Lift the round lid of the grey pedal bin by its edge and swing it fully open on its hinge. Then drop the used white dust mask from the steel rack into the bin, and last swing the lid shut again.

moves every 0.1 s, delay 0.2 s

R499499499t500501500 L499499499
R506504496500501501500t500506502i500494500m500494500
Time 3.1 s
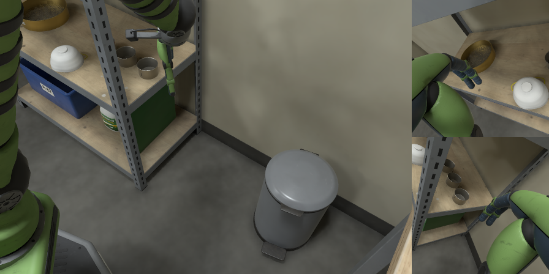C551 R475643416500600500485500599118t515472641i523610644m506610644e447523330 L348647479500600500514500401118t515527641i523390644m506390644e323548373

R516512492500503502500t500511502i500488500m500488500
R529522486500505504500t500511504i500488500m500488500
R538531481500507505500t500510501i500489500m500489500
R545538477500508506500t500503502i500495500m500495500
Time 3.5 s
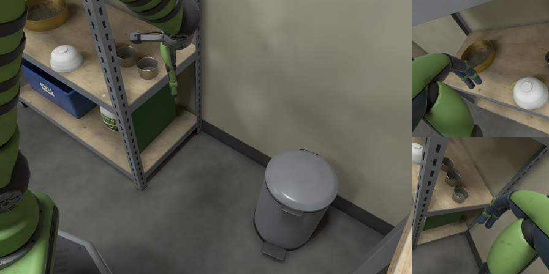C551 R477645415498600500487500599105t515481643i523601644m506601644e448524331 L348647479500600500514500401118t515527641i523390644m506390644e323548373

R548543474501509505500t500502500i500497500m500496500
R550546473502510505500t500499500
R551548473503511504500t500503499i500499500
R550549473504511503500t500503501i500499500
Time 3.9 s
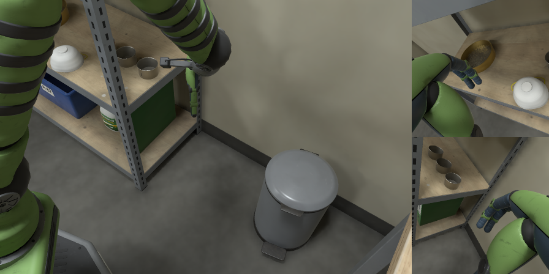C551 R489655409492600500494499600093t515485645i523594644m506594644e457528337 L348647479500600500514500401118t515527641i523390644m506390644e323548373

R548549472504512502500t500506501i500496500m500498500
R547550471505512500500t500501500i500499500m500499500
R547551471505512499500t500503499i500497500m500499500e545541505
R547551471506512498500t500500498i500502500m500501500
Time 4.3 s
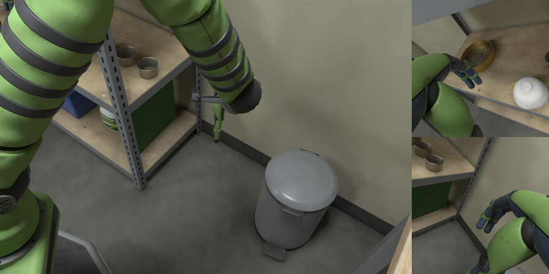C551 R505671400488599505507496600087t515489646i523592644m506592644e470538344 L348647479500600500514500401118t515527641i523390644m506390644e323548373

R546551472506513498500t500500498
R545551472507513497500
R544552473507513496500
R544553472507514494500
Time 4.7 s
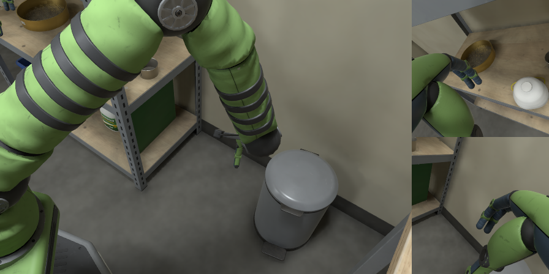C551 R522690391490599513522489597087t515490643i523592644m506592644e484552345 L348647479500600500514500401118t515527641i523390644m506390644e323548373

R543555472507514494500
R542555472506514493500
R540555473506514492500
R538553474506514492500
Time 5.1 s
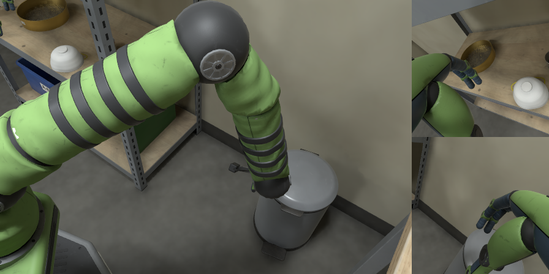C551 R537708382498598522535480591087t515490643i523592644m506592644e497569343 L348647479500600500514500401118t515527641i523390644m506390644e323548373

R536551476506514492500
R533547478505513492500
R530542481504511493500
R525535483503510494500
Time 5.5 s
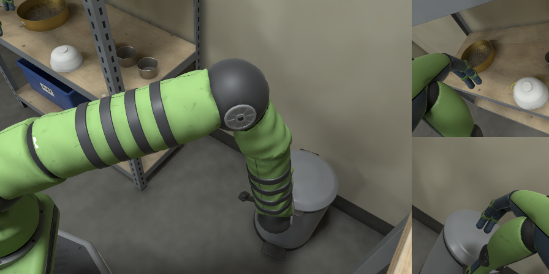C551 R550725374509596527547471584087t515490643i523592644m506592644e505588339 L348647479500600500514500401118t515527641i523390644m506390644e323548373

R521529487503508495500
R514520490502506496500
hold
R503503498
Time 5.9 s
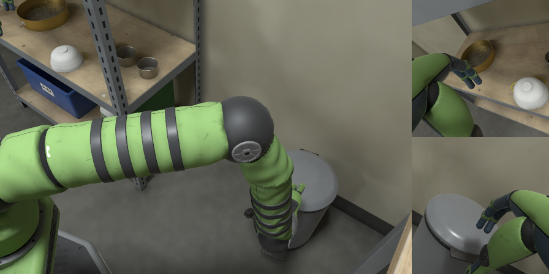C551 R559737369518594529554466577087t515490643i523592644m506592644e509603336 L348647479500600500514500401118t515527641i523390644m506390644e323548373

hold
hold
hold
hold
hold
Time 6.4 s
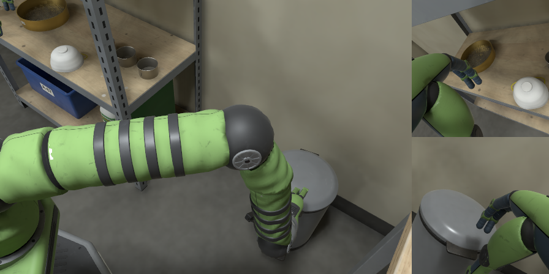C551 R561739368520593529555464576087t515490643i523592644m506592644e510607335 L348647479500600500514500401118t515527641i523390644m506390644e323548373

R499498499
R499497499
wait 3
R500500500501500499500
R500503500503500497500
R501508500507500495500
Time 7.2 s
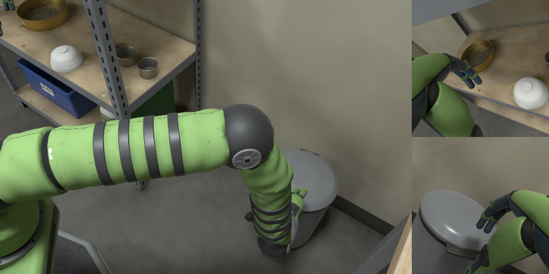C551 R561739368520593529555464576087t515490643i523592644m506592644e510606335 L348647479500600500514500401118t515527641i523390644m506390644e323548373

R502512500511500492500
R503516499515501490500
R504519500518501488500
R505521500519501486500
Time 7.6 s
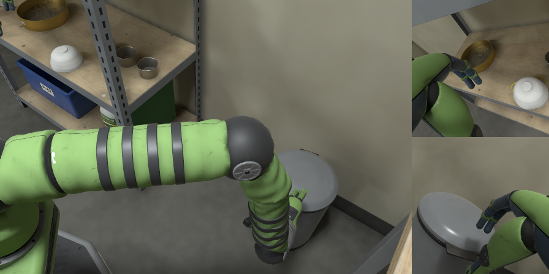C551 R561741369526590536552455573087t515490643i523592644m506592644e510611333 L348647479500600500514500401118t515527641i523390644m506390644e323548373

R505521501520500486500
R505521502520500486500
R504520503519500486500
R505520504517501487500
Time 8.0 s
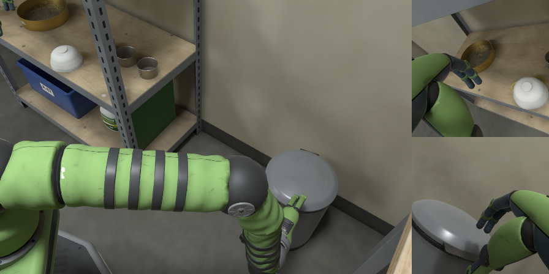C551 R564747370538576553545435561087t515490643i523592644m506592644e510629326 L348647479500600500514500401118t515527641i523390644m506390644e323548373

R505518506516501488500
R507516509514501489500
R509513516512500491500
R511510523509500493500
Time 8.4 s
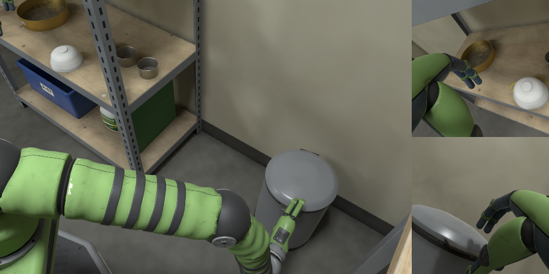C551 R566753373547558566534419547087t515490643i523592644m506592644e505651322 L348647479500600500514500401118t515527641i523390644m506390644e323548373

R511506526506500496500
R510501524
R507489516
R504478508
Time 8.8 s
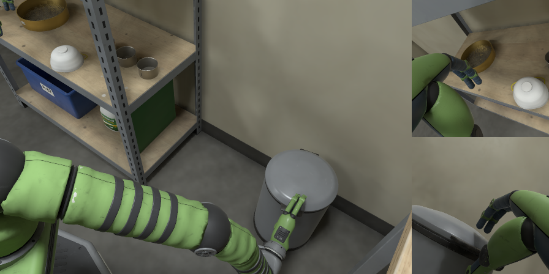C551 R570756380551548571528412539087t515490643i523592644m506592644e496667324 L348647479500600500514500401118t515527641i523390644m506390644e323548373

R502464503
R501454502e527444497
R502444507499500500500e528435499
R504438514499500501500
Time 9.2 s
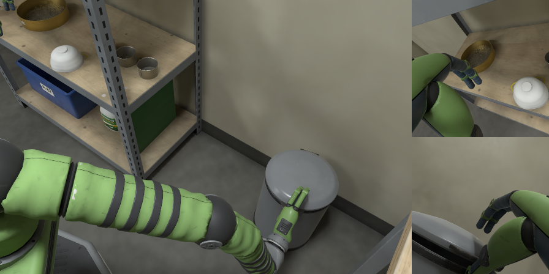C551 R572750383552547571528412538088t515489643i523592644m506592644e499663326 L348647479500600500514500401118t515527641i523390644m506390644e323548373

R506434520499501501500
R507433523
R508436528499501501500
R510439534
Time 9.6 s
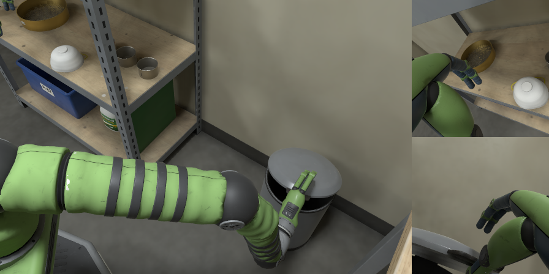C551 R573733386552548570529412539088t515489643i523592644m506592644e507641326 L348647479500600500514500401118t515527641i523390644m506390644e323548373

R513447543499501502500
R516454550499501502500
R519463556498501502500
R522470560498501501500
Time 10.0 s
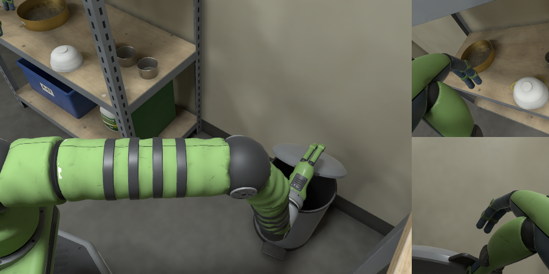C551 R577712398552550569531413539088t515489643i523592644m506592644e510622331 L348647479500600500514500401118t515527641i523390644m506390644e323548373

R523478561498502501500
R523485559t501501500e494507527 Le501501500
R521491554499502501500
R520495550499502501500
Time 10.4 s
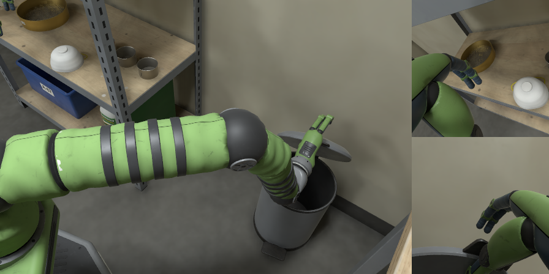C551 R583704415552552568532415541088t515489643i523592644m506592644e509615341 L348647479500600500514500401118t515527641i523390644m506390644e323548373

R518498545499502501500
R515501539498502501500
R513503533499503501500
R510504528499502501500
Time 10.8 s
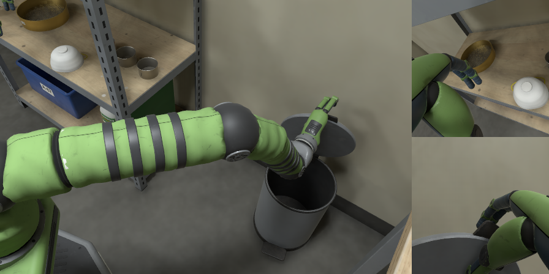C551 R591702434552554566535416542088t515489643i523592644m506592644e507620349 L348647479500600500514500401118t515527641i523390644m506390644e323548372

R508503522499502500500
R505503517
R503501510
hold
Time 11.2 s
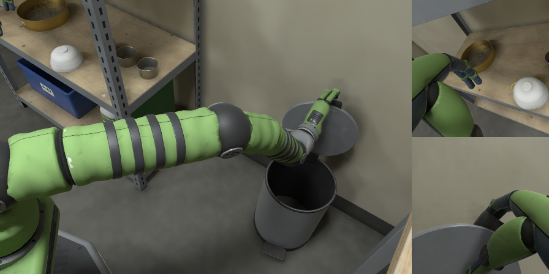C551 R595704443553556564536417542087t516490643i523592644m506592644e505627355 L348647479500600500514500401118t515527641i523390644m506390644e323548372

R500498501t499500500
hold
hold
R498485496t500497503i500505500m500505500
R496471493t500488499i500511500m500511500
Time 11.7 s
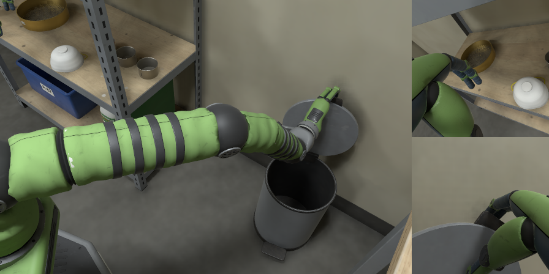C551 R595704444554556563536417542088t515489642i523592644m506592644e504629357 L348647479500600500514500401118t515527641i523390644m506390644e323548372

R489458490501499500500t501482496i500515500m500515500
R479457489500497501500t501484495i500512500m500513500
R462469487500494502500t501494498m500507500
R446484485500491502500e502456485
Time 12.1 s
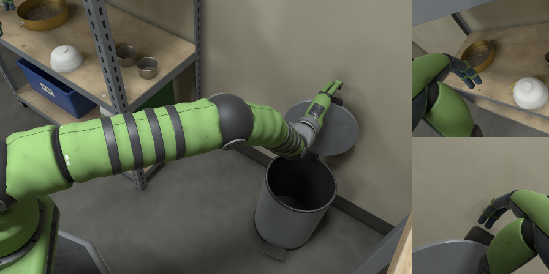C551 R593696443554556564536417542116t515475641i523606644m506606644e505620355 L348647479500600500514500401118t515527641i523390644m506390644e323548372

R435497483499489502500e501464484
R430503483499488502500
R429505482499488503500
R429507481499487503500
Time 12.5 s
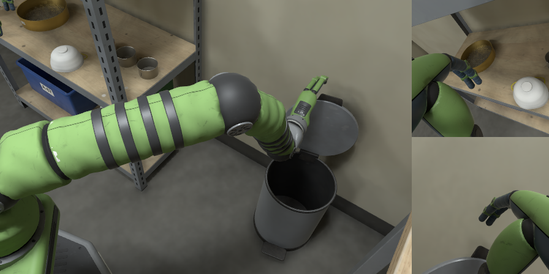C551 R577691439547557568534418546118t516472640i523610644m506610644e506604351 L348647479500600500514500401118t515527641i523390644m506390644e323548372

R428509482499487503500
R428511482499486503500
R428511482499486503500
R430511481499486504500
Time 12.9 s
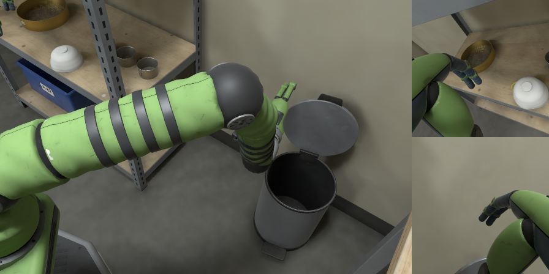C551 R553694433536559572530419551118t516472640i523610644m506610644e506597348 L348647479500600500514500401118t515527641i523390644m506390644e323548372

R431510481498486504500e501497494
R432510481498486504500
R431510481498485504500
R430511481497485504500
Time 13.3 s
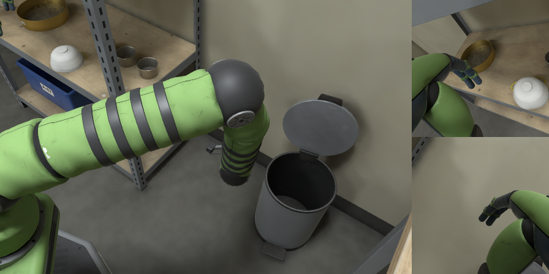C551 R530698428523561576525421556118t516472640i523610644m506610644e505594346 L348647479500600500514500401118t515527641i523390644m506390644e323548372

R429512481497484504500
R429512482497484504500 L498499498
R429511482496484504500 L492499494
R430510483496484504500 L484499490
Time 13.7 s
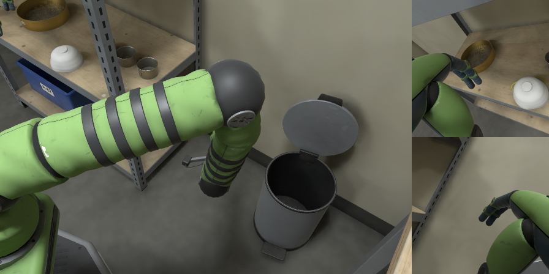C551 R510701423510564576519424562118t516472640i523610644m506610644e505594346 L348647479500600500514500401118t515527641i523390644m506390644e323548373

R430508484495483505500 L474498485
R429507485494483505500 L468498481
R429506487494483505500 L462498477
R430506490493483504500e496503514 L459498475
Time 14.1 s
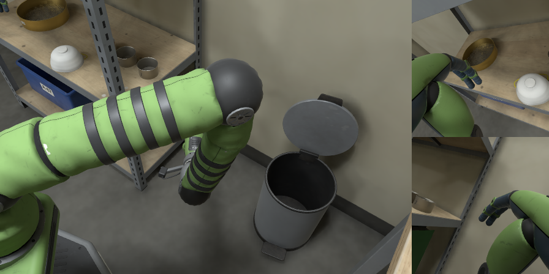C551 R484705417492568573510428568118t516472640i523610644m506610644e505595348 L343647476500600500514500401118t515527641i523390644m506390644e321545371

R430506493492483504500e494503518 L457499474
R429505496492483504500 L458500474
R428503501491484504500 L461501475
R428501505490486503500 L464500477
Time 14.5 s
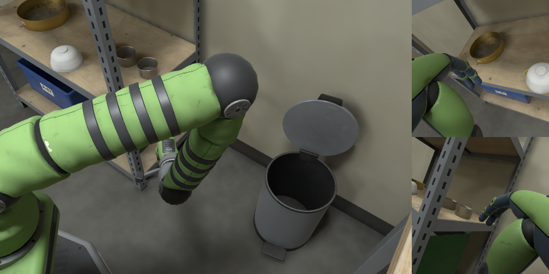C551 R460708414476572564500433575118t516472640i523610644m506610644e504596353 L330646469500600500514500401118t515527641i523390644m506390644e315539366

R428499511489487502500 L468500480
R429498516488489501500 L471499483
R431495525488491500500 L475499486
R433491533488494499500 L480498488
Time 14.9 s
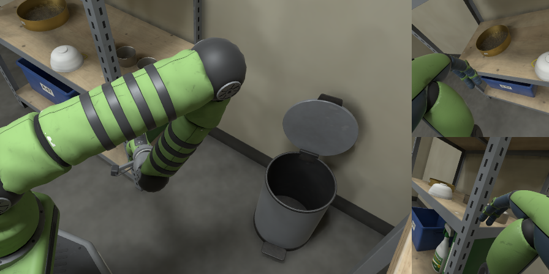C551 R436709416464578551490442581118t516472640i523610644m506610644e500596363 L319647462500600500514500401118t515527641i523390644m506390644e310534361

R436488540489497498500 L486498492
R439487544489499497500
R444485549490502496500
R449483553490504495500
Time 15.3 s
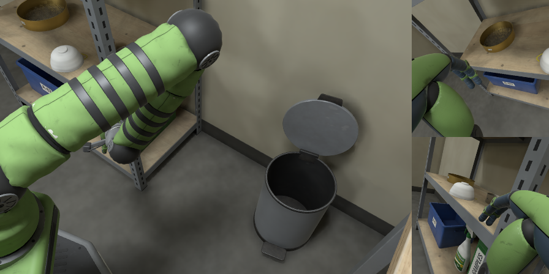C551 R415707426462584538484453587118t516472640i523610644m506610644e490592378 L313646459500600500514500401118t515527641i523390644m506390644e306532358

R452482556491506494500
R453482558492508494500
R454483559493509493500
R456483560494511493500
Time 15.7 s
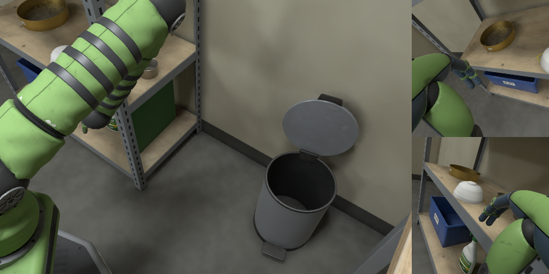C551 R399703443467590530485464592118t516472640i523610644m506610644e474584392 L312646459500600500514500401118t515527641i523390644m506390644e306532358

R458481561495512492500
R459480562496513492500e432481523
R460478562496514491500e430483519
R461478561497515491500
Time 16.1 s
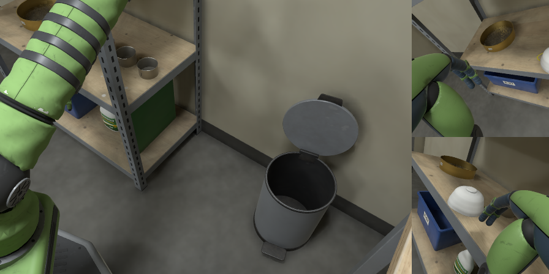C551 R386698463477594526494472596118t516472640i523610644m506610644e454576403 L312646459500600500514500401118t515527641i523390644m506390644e306532358

R463478558497515491500
R466480554498515491500
R469482549498514491500
R473484543498513492500
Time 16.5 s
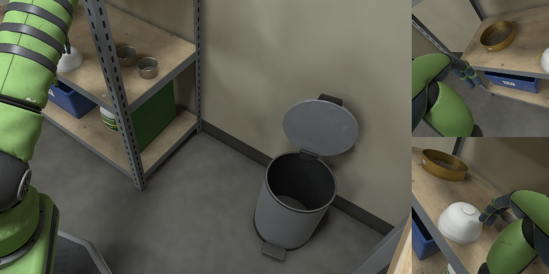C551 R375693481489596525505476597118t516472640i523610644m506610644e432571409 L312646459500600500514500401118t515527641i523390644m506390644e306532358

R478487537499511493500e458510507
R483490530499509494500
R489494519
R494497509
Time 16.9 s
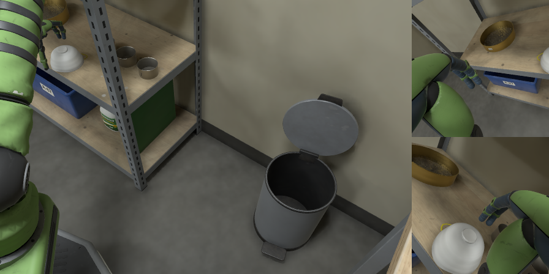C551 R366687497502597523518477596118t516472640i523610644m506610644e413571412 L312646459500600500514500401118t515527641i523390644m506390644e306532358

hold
hold
hold
hold
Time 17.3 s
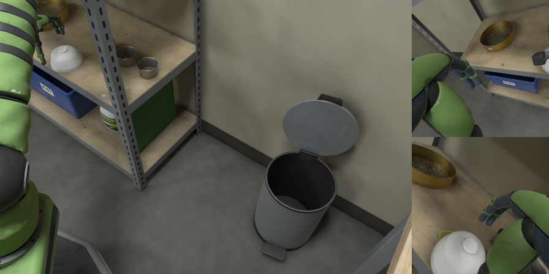C551 R364686501505597522521477595118t516472640i523610644m506610644e408574413 L312646459500600500514500401118t515527641i523390644m506390644e306532358

hold
hold
R501499499 L500499498
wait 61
R503504508500503500500
R505510517500505500500
R506519522500506500500
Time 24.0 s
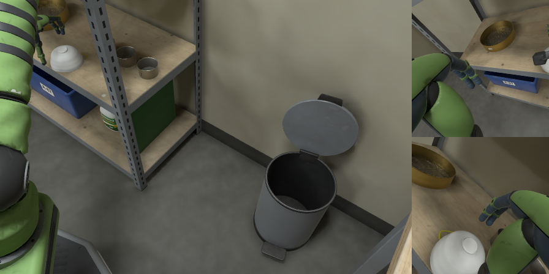C551 R365686501505597522521477595118t516472640i523610644m506610644e408574413 L312646458500600500514500401118t515527641i523390644m506390644e306532358

R506526520500505500500
R504530514
R503531509500502500500
R502528505
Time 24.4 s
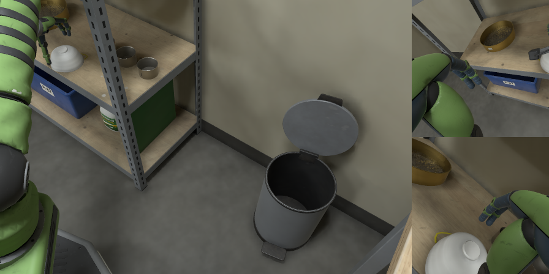C551 R366691506506597521526478594118t516472640i523610644m506610644e406580415 L312646458500600500514500401118t515527641i523390644m506390644e306532358

R501525503
R501520501
R500517500
hold
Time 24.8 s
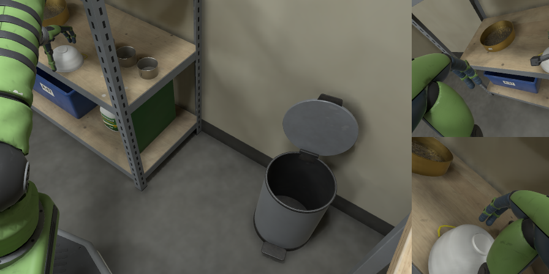C551 R367702509507598521528478593118t516472640i523610644m506610644e404588418 L312646458500600500514500401118t515527641i523390644m506390644e306532358

R500505499
hold
hold
hold
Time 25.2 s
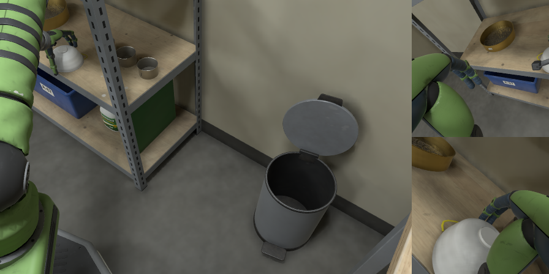C551 R367706509507598521528478593118t516472640i523610644m506610644e403592419 L312646458500600500514500401118t515527641i523390644m506390644e306532358

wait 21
Rt499508503i500497500m500497500
Rt499512503i500495500m500495500
Rt500510502
Ri500496500m500495500
Rt500502501i500496500m500495500
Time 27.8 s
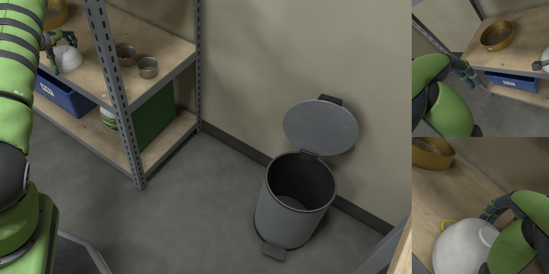C551 R367706509507598521528478593113t515479643i523607644m506607644e403592419 L312646458500600500514500401118t515527641i523390644m506390644e306532358

Rt500502502i500496500m500495500
Ri500500499m500495500
Rt500496499i500501500m500495500
Rt500498499i500498501m500500499
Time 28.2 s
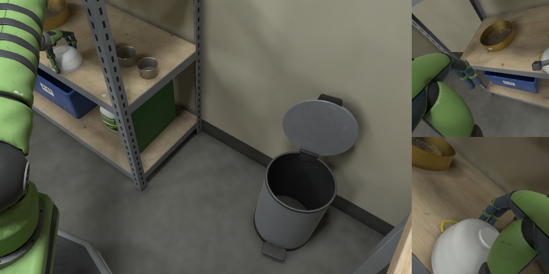C551 R367706509507598521528478593103t515484644i523603644m506601644e403592419 L312646458500600500514500401118t515527641i523390644m506390644e306532358

Rt500504501i500495501m500500499
Rt500509502i500493501m500499500
Ri500494500m500497500
Rt500510501i499491500m500494501
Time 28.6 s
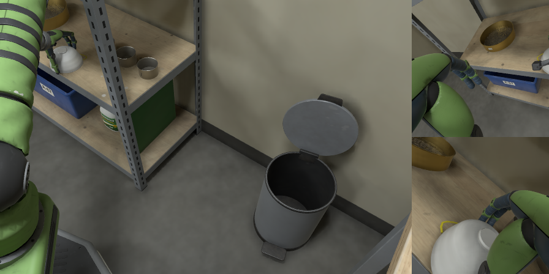C551 R367706509507598521528478593103t515482644i523601644m506600643e403592419 L312646458500600500514500401118t515527641i523390644m506390644e306532358

R501492497i499491500m500494500
R503482492500501500500t501510501
R507475481500503500500
R511474466500505499500
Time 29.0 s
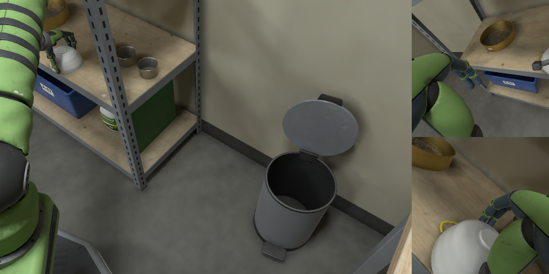C551 R367705509507598521528478593098t515485644i523598644m506597644e403592419 L312646458500600500514500401118t515527641i523390644m506390644e306532358

R516480452500506498500e513465489
R519486440500507498500e514467488
R522494434499508498500
R524499431499509498500
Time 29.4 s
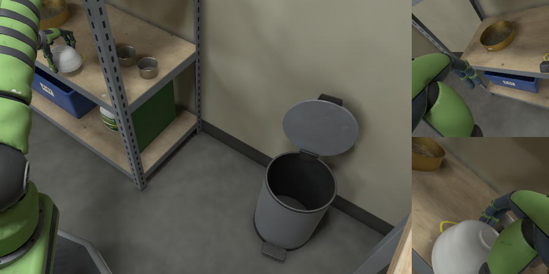C551 R371698498509597521532477592095t515486644i523597644m506596643e406581416 L312646458500600500514500401118t515527641i523390644m506390644e306532358

R525504431499510497500t500509501i500493500m500496500
R526507431499510497500
R526510431499509496500e503493497
R528512431499509496500t500508503i500493500
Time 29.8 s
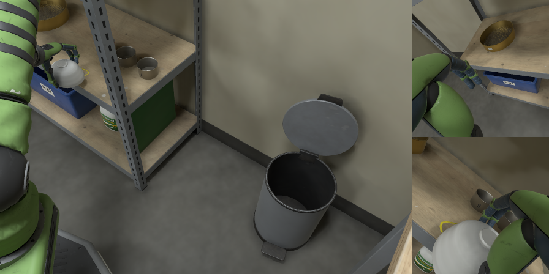C551 R379698476512597520541477588093t515488644i523596644m506595644e410572412 L312646458500600500514500401118t515527641i523390644m506390644e306532358

R529515431499509496500t501510503m500497500
R529517431499510497500i500492500 L500499499
R531519433499510497500t501509503m500495500
R533520435499510497500i499492500m500495499e499517508
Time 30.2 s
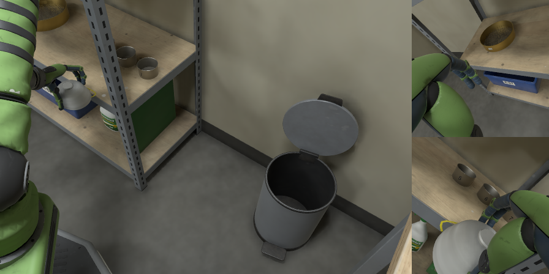C551 R387701457517597518547476585094t515487645i523597644m506595644e410570411 L312646458500600500514500401118t515527641i523390644m506390644e306532358

R538520440498511496500e504520509
R543519445498511497500t500507499
R549519454497511498500
R556519462496511499500
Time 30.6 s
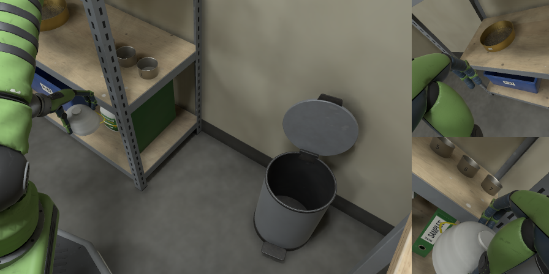C551 R397707436522596515556475579088t515490646i523593644m506592643e410574413 L312646458500600500514500401118t515527641i523390644m506390644e306532358

R561518471496510499500
R566517477497508499500e542512502
R570515484497506500500
R572513489498505501500
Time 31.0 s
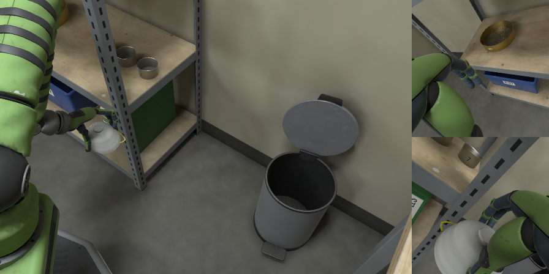C551 R414714422525596509565476573091t515489644i523595644m506594643e417580415 L312646458500600500514500401118t515527641i523390644m506390644e306532358

R573512494
R572511497499503500500
R572510499500502500500t500505501i500492500
R572510500500502500500e546501485
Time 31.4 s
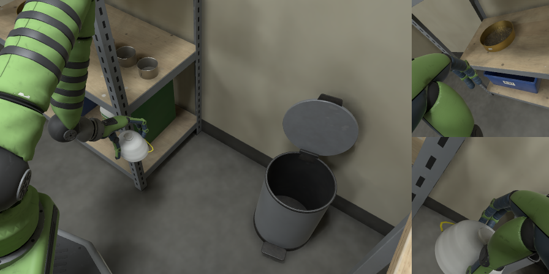C551 R440719417525597505569479569087t515491644i523594644m506593643e433582414 L312646458500600500514500401118t515527641i523390644m506390644e306532358

R573509500e548501482
R573509499500501501500
R574508499
R574507498
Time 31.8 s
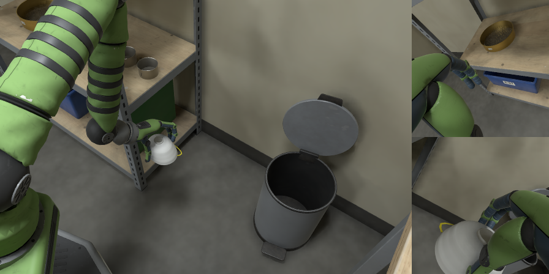C551 R460723417525597504571479568086t515491644i523593644m506592643e447582409 L312646458500600500514500401118t515527641i523390644m506390644e306532358

R574507498
R574507498t501506501m500497500
R574507498
R574508498
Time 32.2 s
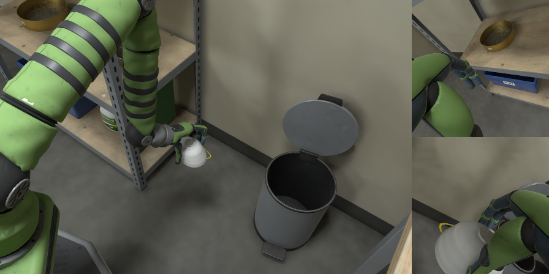C551 R487726417524597503571480567085t515491644i523592644m506591643e461583402 L312646458500600500514500401118t515527641i523390644m506390644e306532358

R575507497
R575507497501500501500
R575507495t500507502i500493500m500496500
R575507494
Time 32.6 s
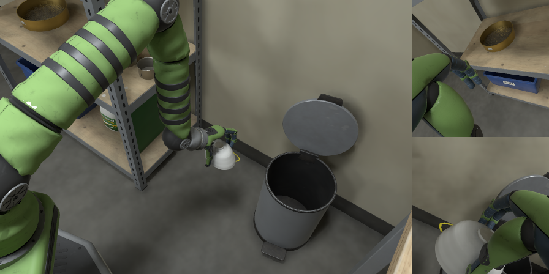C551 R512729416524597503571480567084t515492644i523592644m506591643e471586396 L312646458500600500514500401118t515527641i523390644m506390644e306532358

R574508492
R574508490
R573508490
R572508490
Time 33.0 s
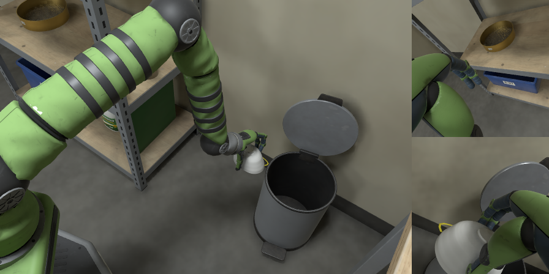C551 R536732414523597504571481567082t515493644i523591644m506590643e481591389 L312646458500600500514500401118t515527641i523390644m506390644e306532358

R569509491
R564511491
R555514491
R546517491
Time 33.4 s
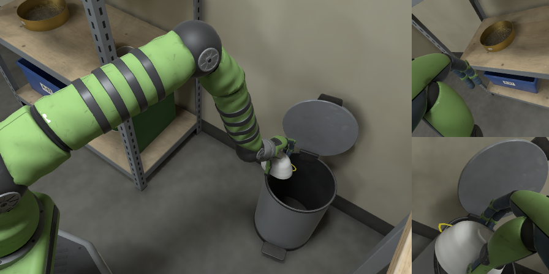C551 R559736411522597504571481567081t515494644i523590644m506589644e491599380 L312646458500600500514500401118t515527641i523390644m506390644e305532358

R534519493
R522521495
R513517496
R506510498
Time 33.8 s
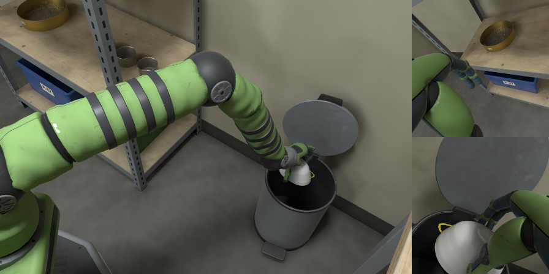C551 R573741409522597504572481567080t515494644i523590644m506589644e497610372 L312646458500600500514500401118t515527641i523390644m506390644e305532358

R502504499
hold
hold
hold
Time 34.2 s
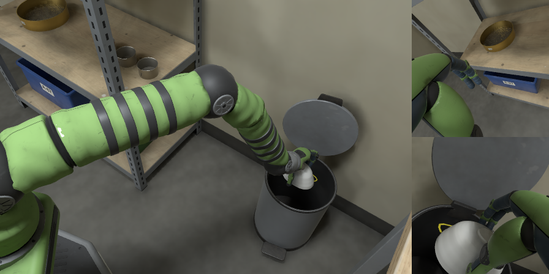C551 R576746408523597504571480567080t515494644i523590644m506589644e499616370 L312646458500600500514500401118t515527641i523390644m506390644e305532358

hold
hold
R499498500
hold
hold
R499498500
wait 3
Rt500503501i500496500
Rt500501500i500499500m500499500
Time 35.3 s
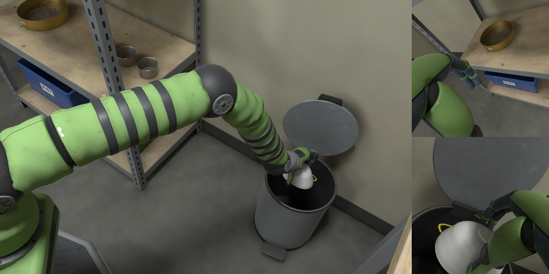C551 R576746409523597504571480567079t515495645i523590644m506589644e498616371 L312646458500600500514500401118t515527641i523390644m506390644e305532358

Rt500499500i500501500m500501500
Rt500499500i500502500m500502500
Rt500498502i500502500m500502500
Rt500498502i500502500m500503500
Rt500493499i500506500m500508500
Rt500485497i500512500m500513500
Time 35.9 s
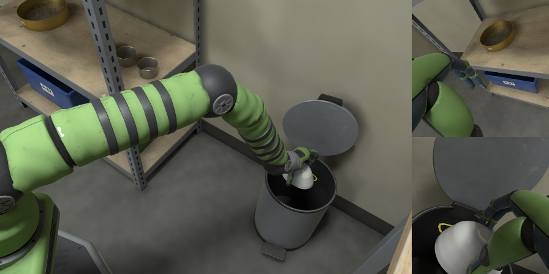C551 R576746409523597504571480567083t515493645i523592644m506590644e498616371 L312646458500600500514500401118t515527641i523390644m506390644e305532358

Rt500483496i500514500m500515500
Rt500489497
Rt500495498
Rm500501500
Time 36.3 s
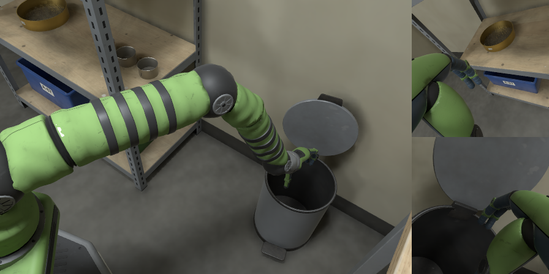C551 R576746409523597504571480567110t515480644i523604644m506604644e498616371 L312646458500600500514500401118t515527641i523390644m506390644e305532358

hold
Rt500499500
hold
hold
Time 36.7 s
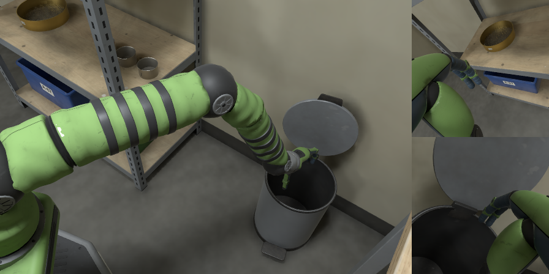C551 R576746409523597504571480567118t515475642i523608644m506609644e498616371 L312646458500600500514500401118t515527641i523390644m506390644e305532358

hold
R500496499t500502501m500499500
R500485501502500499500t500507501i500495500m500494500
R502471502504499497500t500511503i500489500m500488500
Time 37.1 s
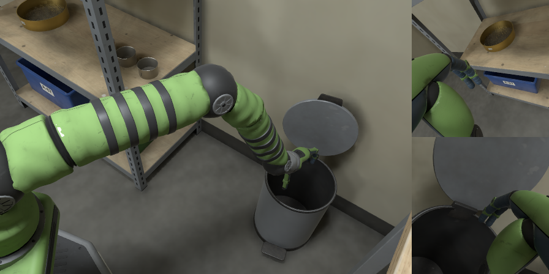C551 R576746409523597504571480567118t515474642i523608644m506609644e498616371 L312646458500600500514500401118t515527641i523390644m506390644e305532358

R505456506508499494500t500510502i500489500m500488500
R509447508512498491500t500506502i500490500m500495500
R511443511515497488500t500501500i500496500m500495500
R512442512518496486500t500498498i500497500
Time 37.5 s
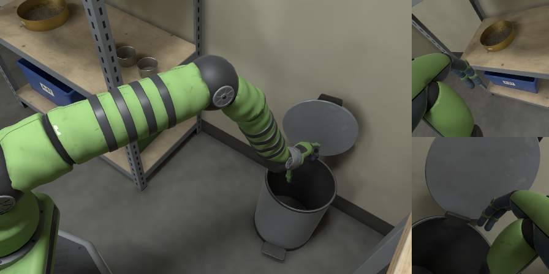C551 R577739409526596508570476567098t515485644i523598644m506597644e498610370 L312646458500600500514500401118t515527641i523390644m506390644e305532358

R511440514519496485500
R510438516520495485500t500499501
R510435519519495486500t500505499
R511436522518495487500t500506502i500499500m500499500
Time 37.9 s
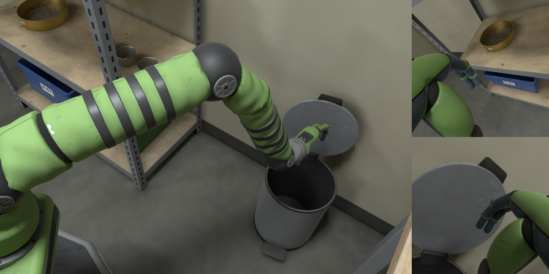C551 R582718415540587528562452562095t515483644i523593644m506593644e499601367 L312646458500600500514500401118t515527641i523390644m506390644e305532358

R514438528517495488500t500507503i499496500m500498500
R515442534516495489500t500502499i500501500m499500500
R517448540516494490500t500501498i500499500m500499500
R518456542515494491500t500499496i500502500m500501500
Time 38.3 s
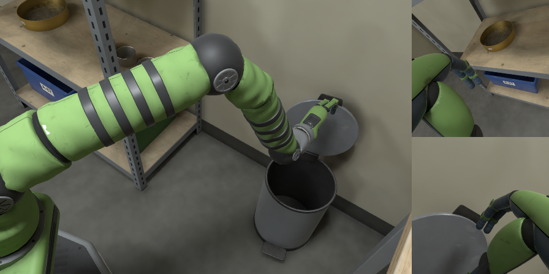C551 R585699422549575544551434555086t515490647i523591644m506592644e499595365 L312646458500600500514500401118t515527641i523390644m506390644e305532358

R518477540513495492500
R516499535510496493500
R510523523507497496500
R505537510
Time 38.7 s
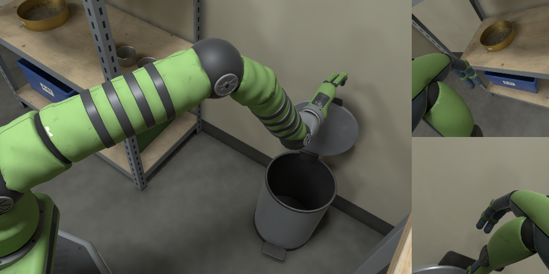C551 R592684438553560560540420545088t515489643i523592644m506592644e499598366 L312646458500600500514500401118t515527641i523390644m506390644e305532358

R501542501
R499539498501500499500
R498533498
R498525498
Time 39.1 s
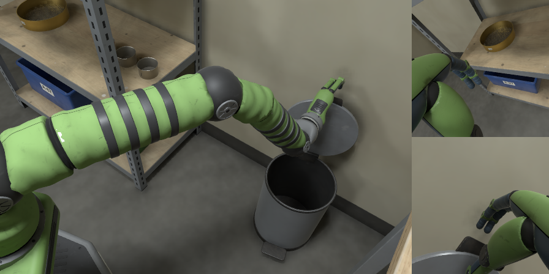C551 R594695442553556564537417542088t515489643i523592644m506592644e500614367 L312646458500600500514500401118t515527641i523390644m506390644e305532358

R499515498
hold
hold
hold
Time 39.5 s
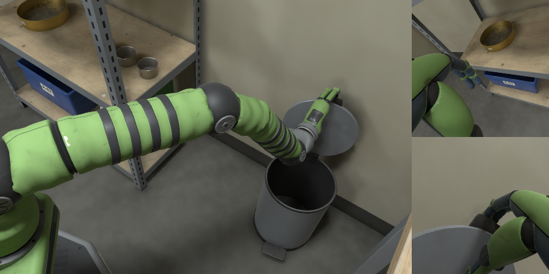C551 R594703442554555564536417542088t515489643i523592644m506592644e500624367 L312646458500600500514500401118t515527641i523390644m506390644e305532358

R499499500
hold
R497497495
R494495485501499499500
R489493473
R484493462502498499500
R480495452502498499500
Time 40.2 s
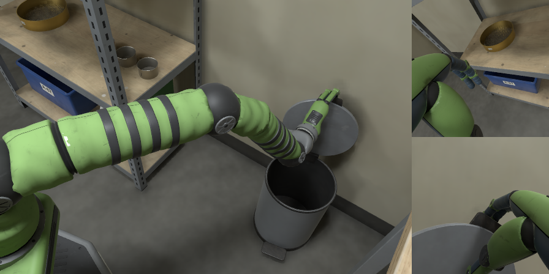C551 R594703441554555564536417542088t515489643i523592644m506592644e500624366 L312646458500600500514500401118t515527641i523390644m506390644e305532358

R477499443502497499500
R476504438502497498500
R475509435
R476515435502498499500
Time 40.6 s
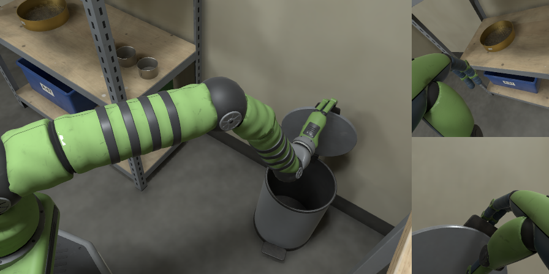C551 R588702427553553566534415541088t515489643i523593644m506592644e503616362 L312646458500600500514500401118t515527641i523390644m506390644e305532358

R477523435502498499500
R479533440502498499500
R481543446502498499500
R484550455502498499500
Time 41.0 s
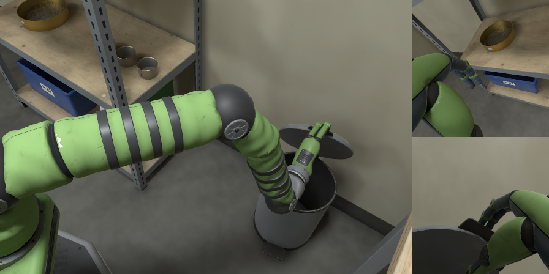C551 R580706407552551568532414540088t515489643i523593644m506592644e506615354 L312646458500600500514500401118t515527641i523390644m506390644e305532358

R488555464
R490556471501499499500
R491554476501499499500
R492549480
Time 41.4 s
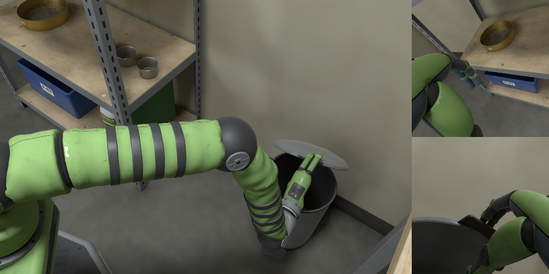C551 R574721391552549570530413539088t515489643i523593644m506592644e507630347 L312646458500600500514500401118t515527641i523390644m506390644e305532358

R493543484501500499500
R494535489
R496529493
R498521496
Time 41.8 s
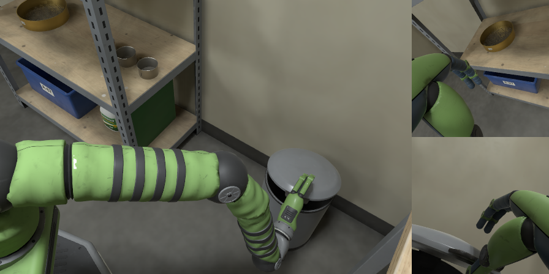C551 R572737385551548571529413539088t515489643i523593644m506592644e504648341 L312646458500600500514500401118t515527641i523390644m506390644e305532358

R499515498
R500509499
R500506499
R500505500
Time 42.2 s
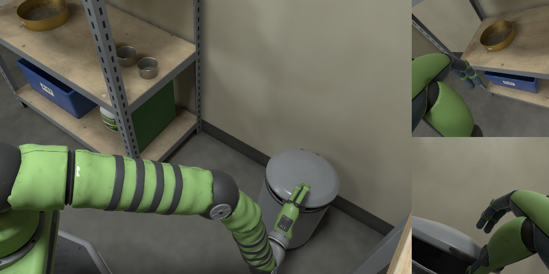C551 R571747383552548571528412538088t515489643i523593644m506592644e500658338 L312646458500600500514500401118t515527641i523390644m506390644e305532358

R500504500t501501501
R500504500501500499500
R500504500
R500505500
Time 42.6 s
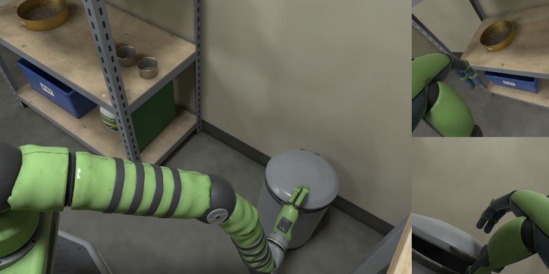C551 R571749383552548571528412538089t515489643i523593644m506592644e499661337 L312646458500600500514500401118t515527641i523390644m506390644e305532358

R500504500500500500500
R500504500t500502500
R500504500
R500504500
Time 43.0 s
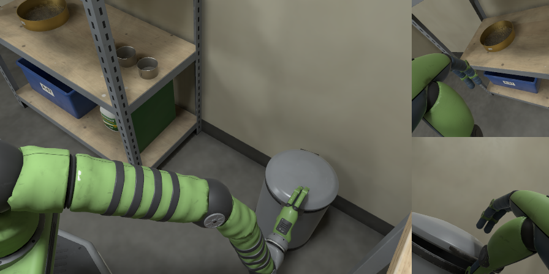C551 R571751383552547571528412538089t516489643i523593644m506592644e498664336 L312646458500600500514500401118t515527641i523390644m506390644e305532358

R500505501
R500504501
R500504501
R500504501t500502501
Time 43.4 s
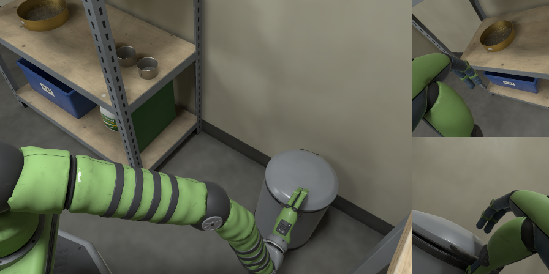C551 R571753383552547571528412538088t515489643i523593644m506592644e497666336 L312646458500600500514500401118t515527641i523390644m506390644e305532358

R500504501
R498503496
R493501486
R488498474
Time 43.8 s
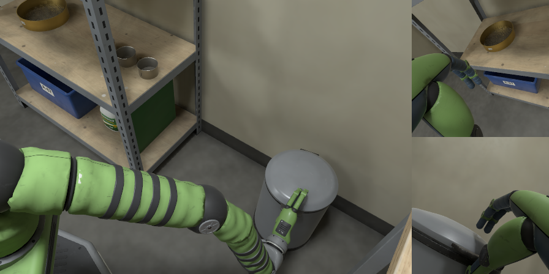C551 R571755383552547571528412538087t515490643i523593644m506592644e495668335 L312646458500600500514500401118t515527641i523390644m506390644e305532358

R484494464t500499500
R481486457499500501500
R480476452497500502500t500499499
R479467451495500504500
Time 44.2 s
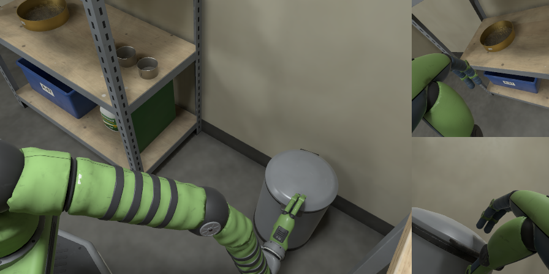C551 R569755378552547571528412538087t515491643i523593644m506592644e496667333 L312646458500600500514500401118t515527641i523390644m506390644e305532358

R481461453493499505500e524441495
R482460459492499506500e521441497
R485463465491499507500
R486468471492500506500
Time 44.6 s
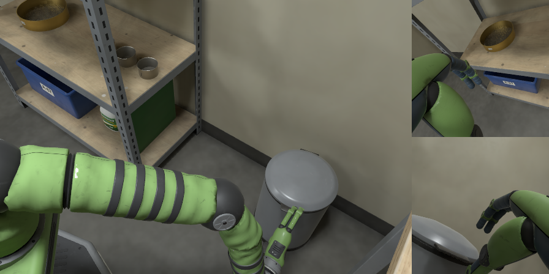C551 R562747362550552569531415542088t515490643i523593644m506592644e504652331 L312646458500600500514500401118t515527641i523390644m506390644e305532358

R489473476493500506500
R492480482495500504500
R495487489
hold
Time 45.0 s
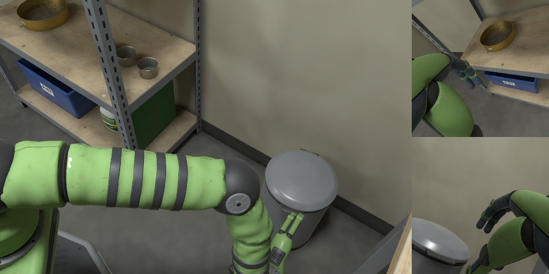C551 R557737351547562563537421550088t515490643i523593644m506592644e508636331 L312646458500600500514500401118t515527641i523390644m506390644e306532358

hold
hold
hold
R500499500
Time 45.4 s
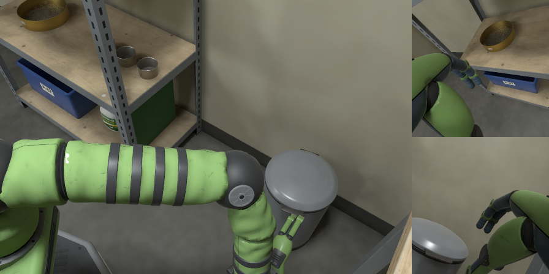C551 R555734348545565562538424552088t515490643i523593644m506592644e509632331 L312646458500600500514500401118t515527641i523390644m506390644e306532358

hold
hold
hold
hold
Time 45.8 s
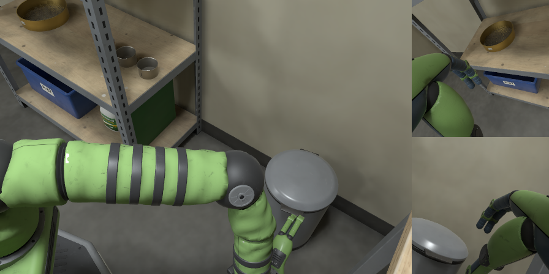C551 R556734348545564562538424552088t515490643i523593644m506592644e509632331 L312646458500600500514500401118t515527641i523390644m506390644e306532358

hold
hold
hold
hold
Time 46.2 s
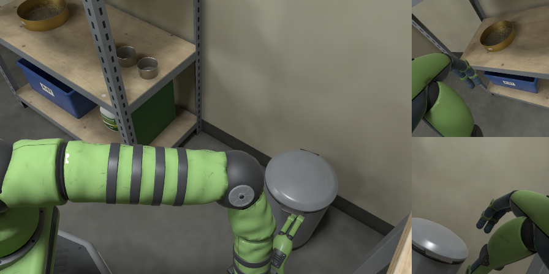C551 R556734349545564562538424552088t515490643i523593644m506592644e509632331 L312646458500600500514500401118t515527641i523390644m506390644e306532358

done
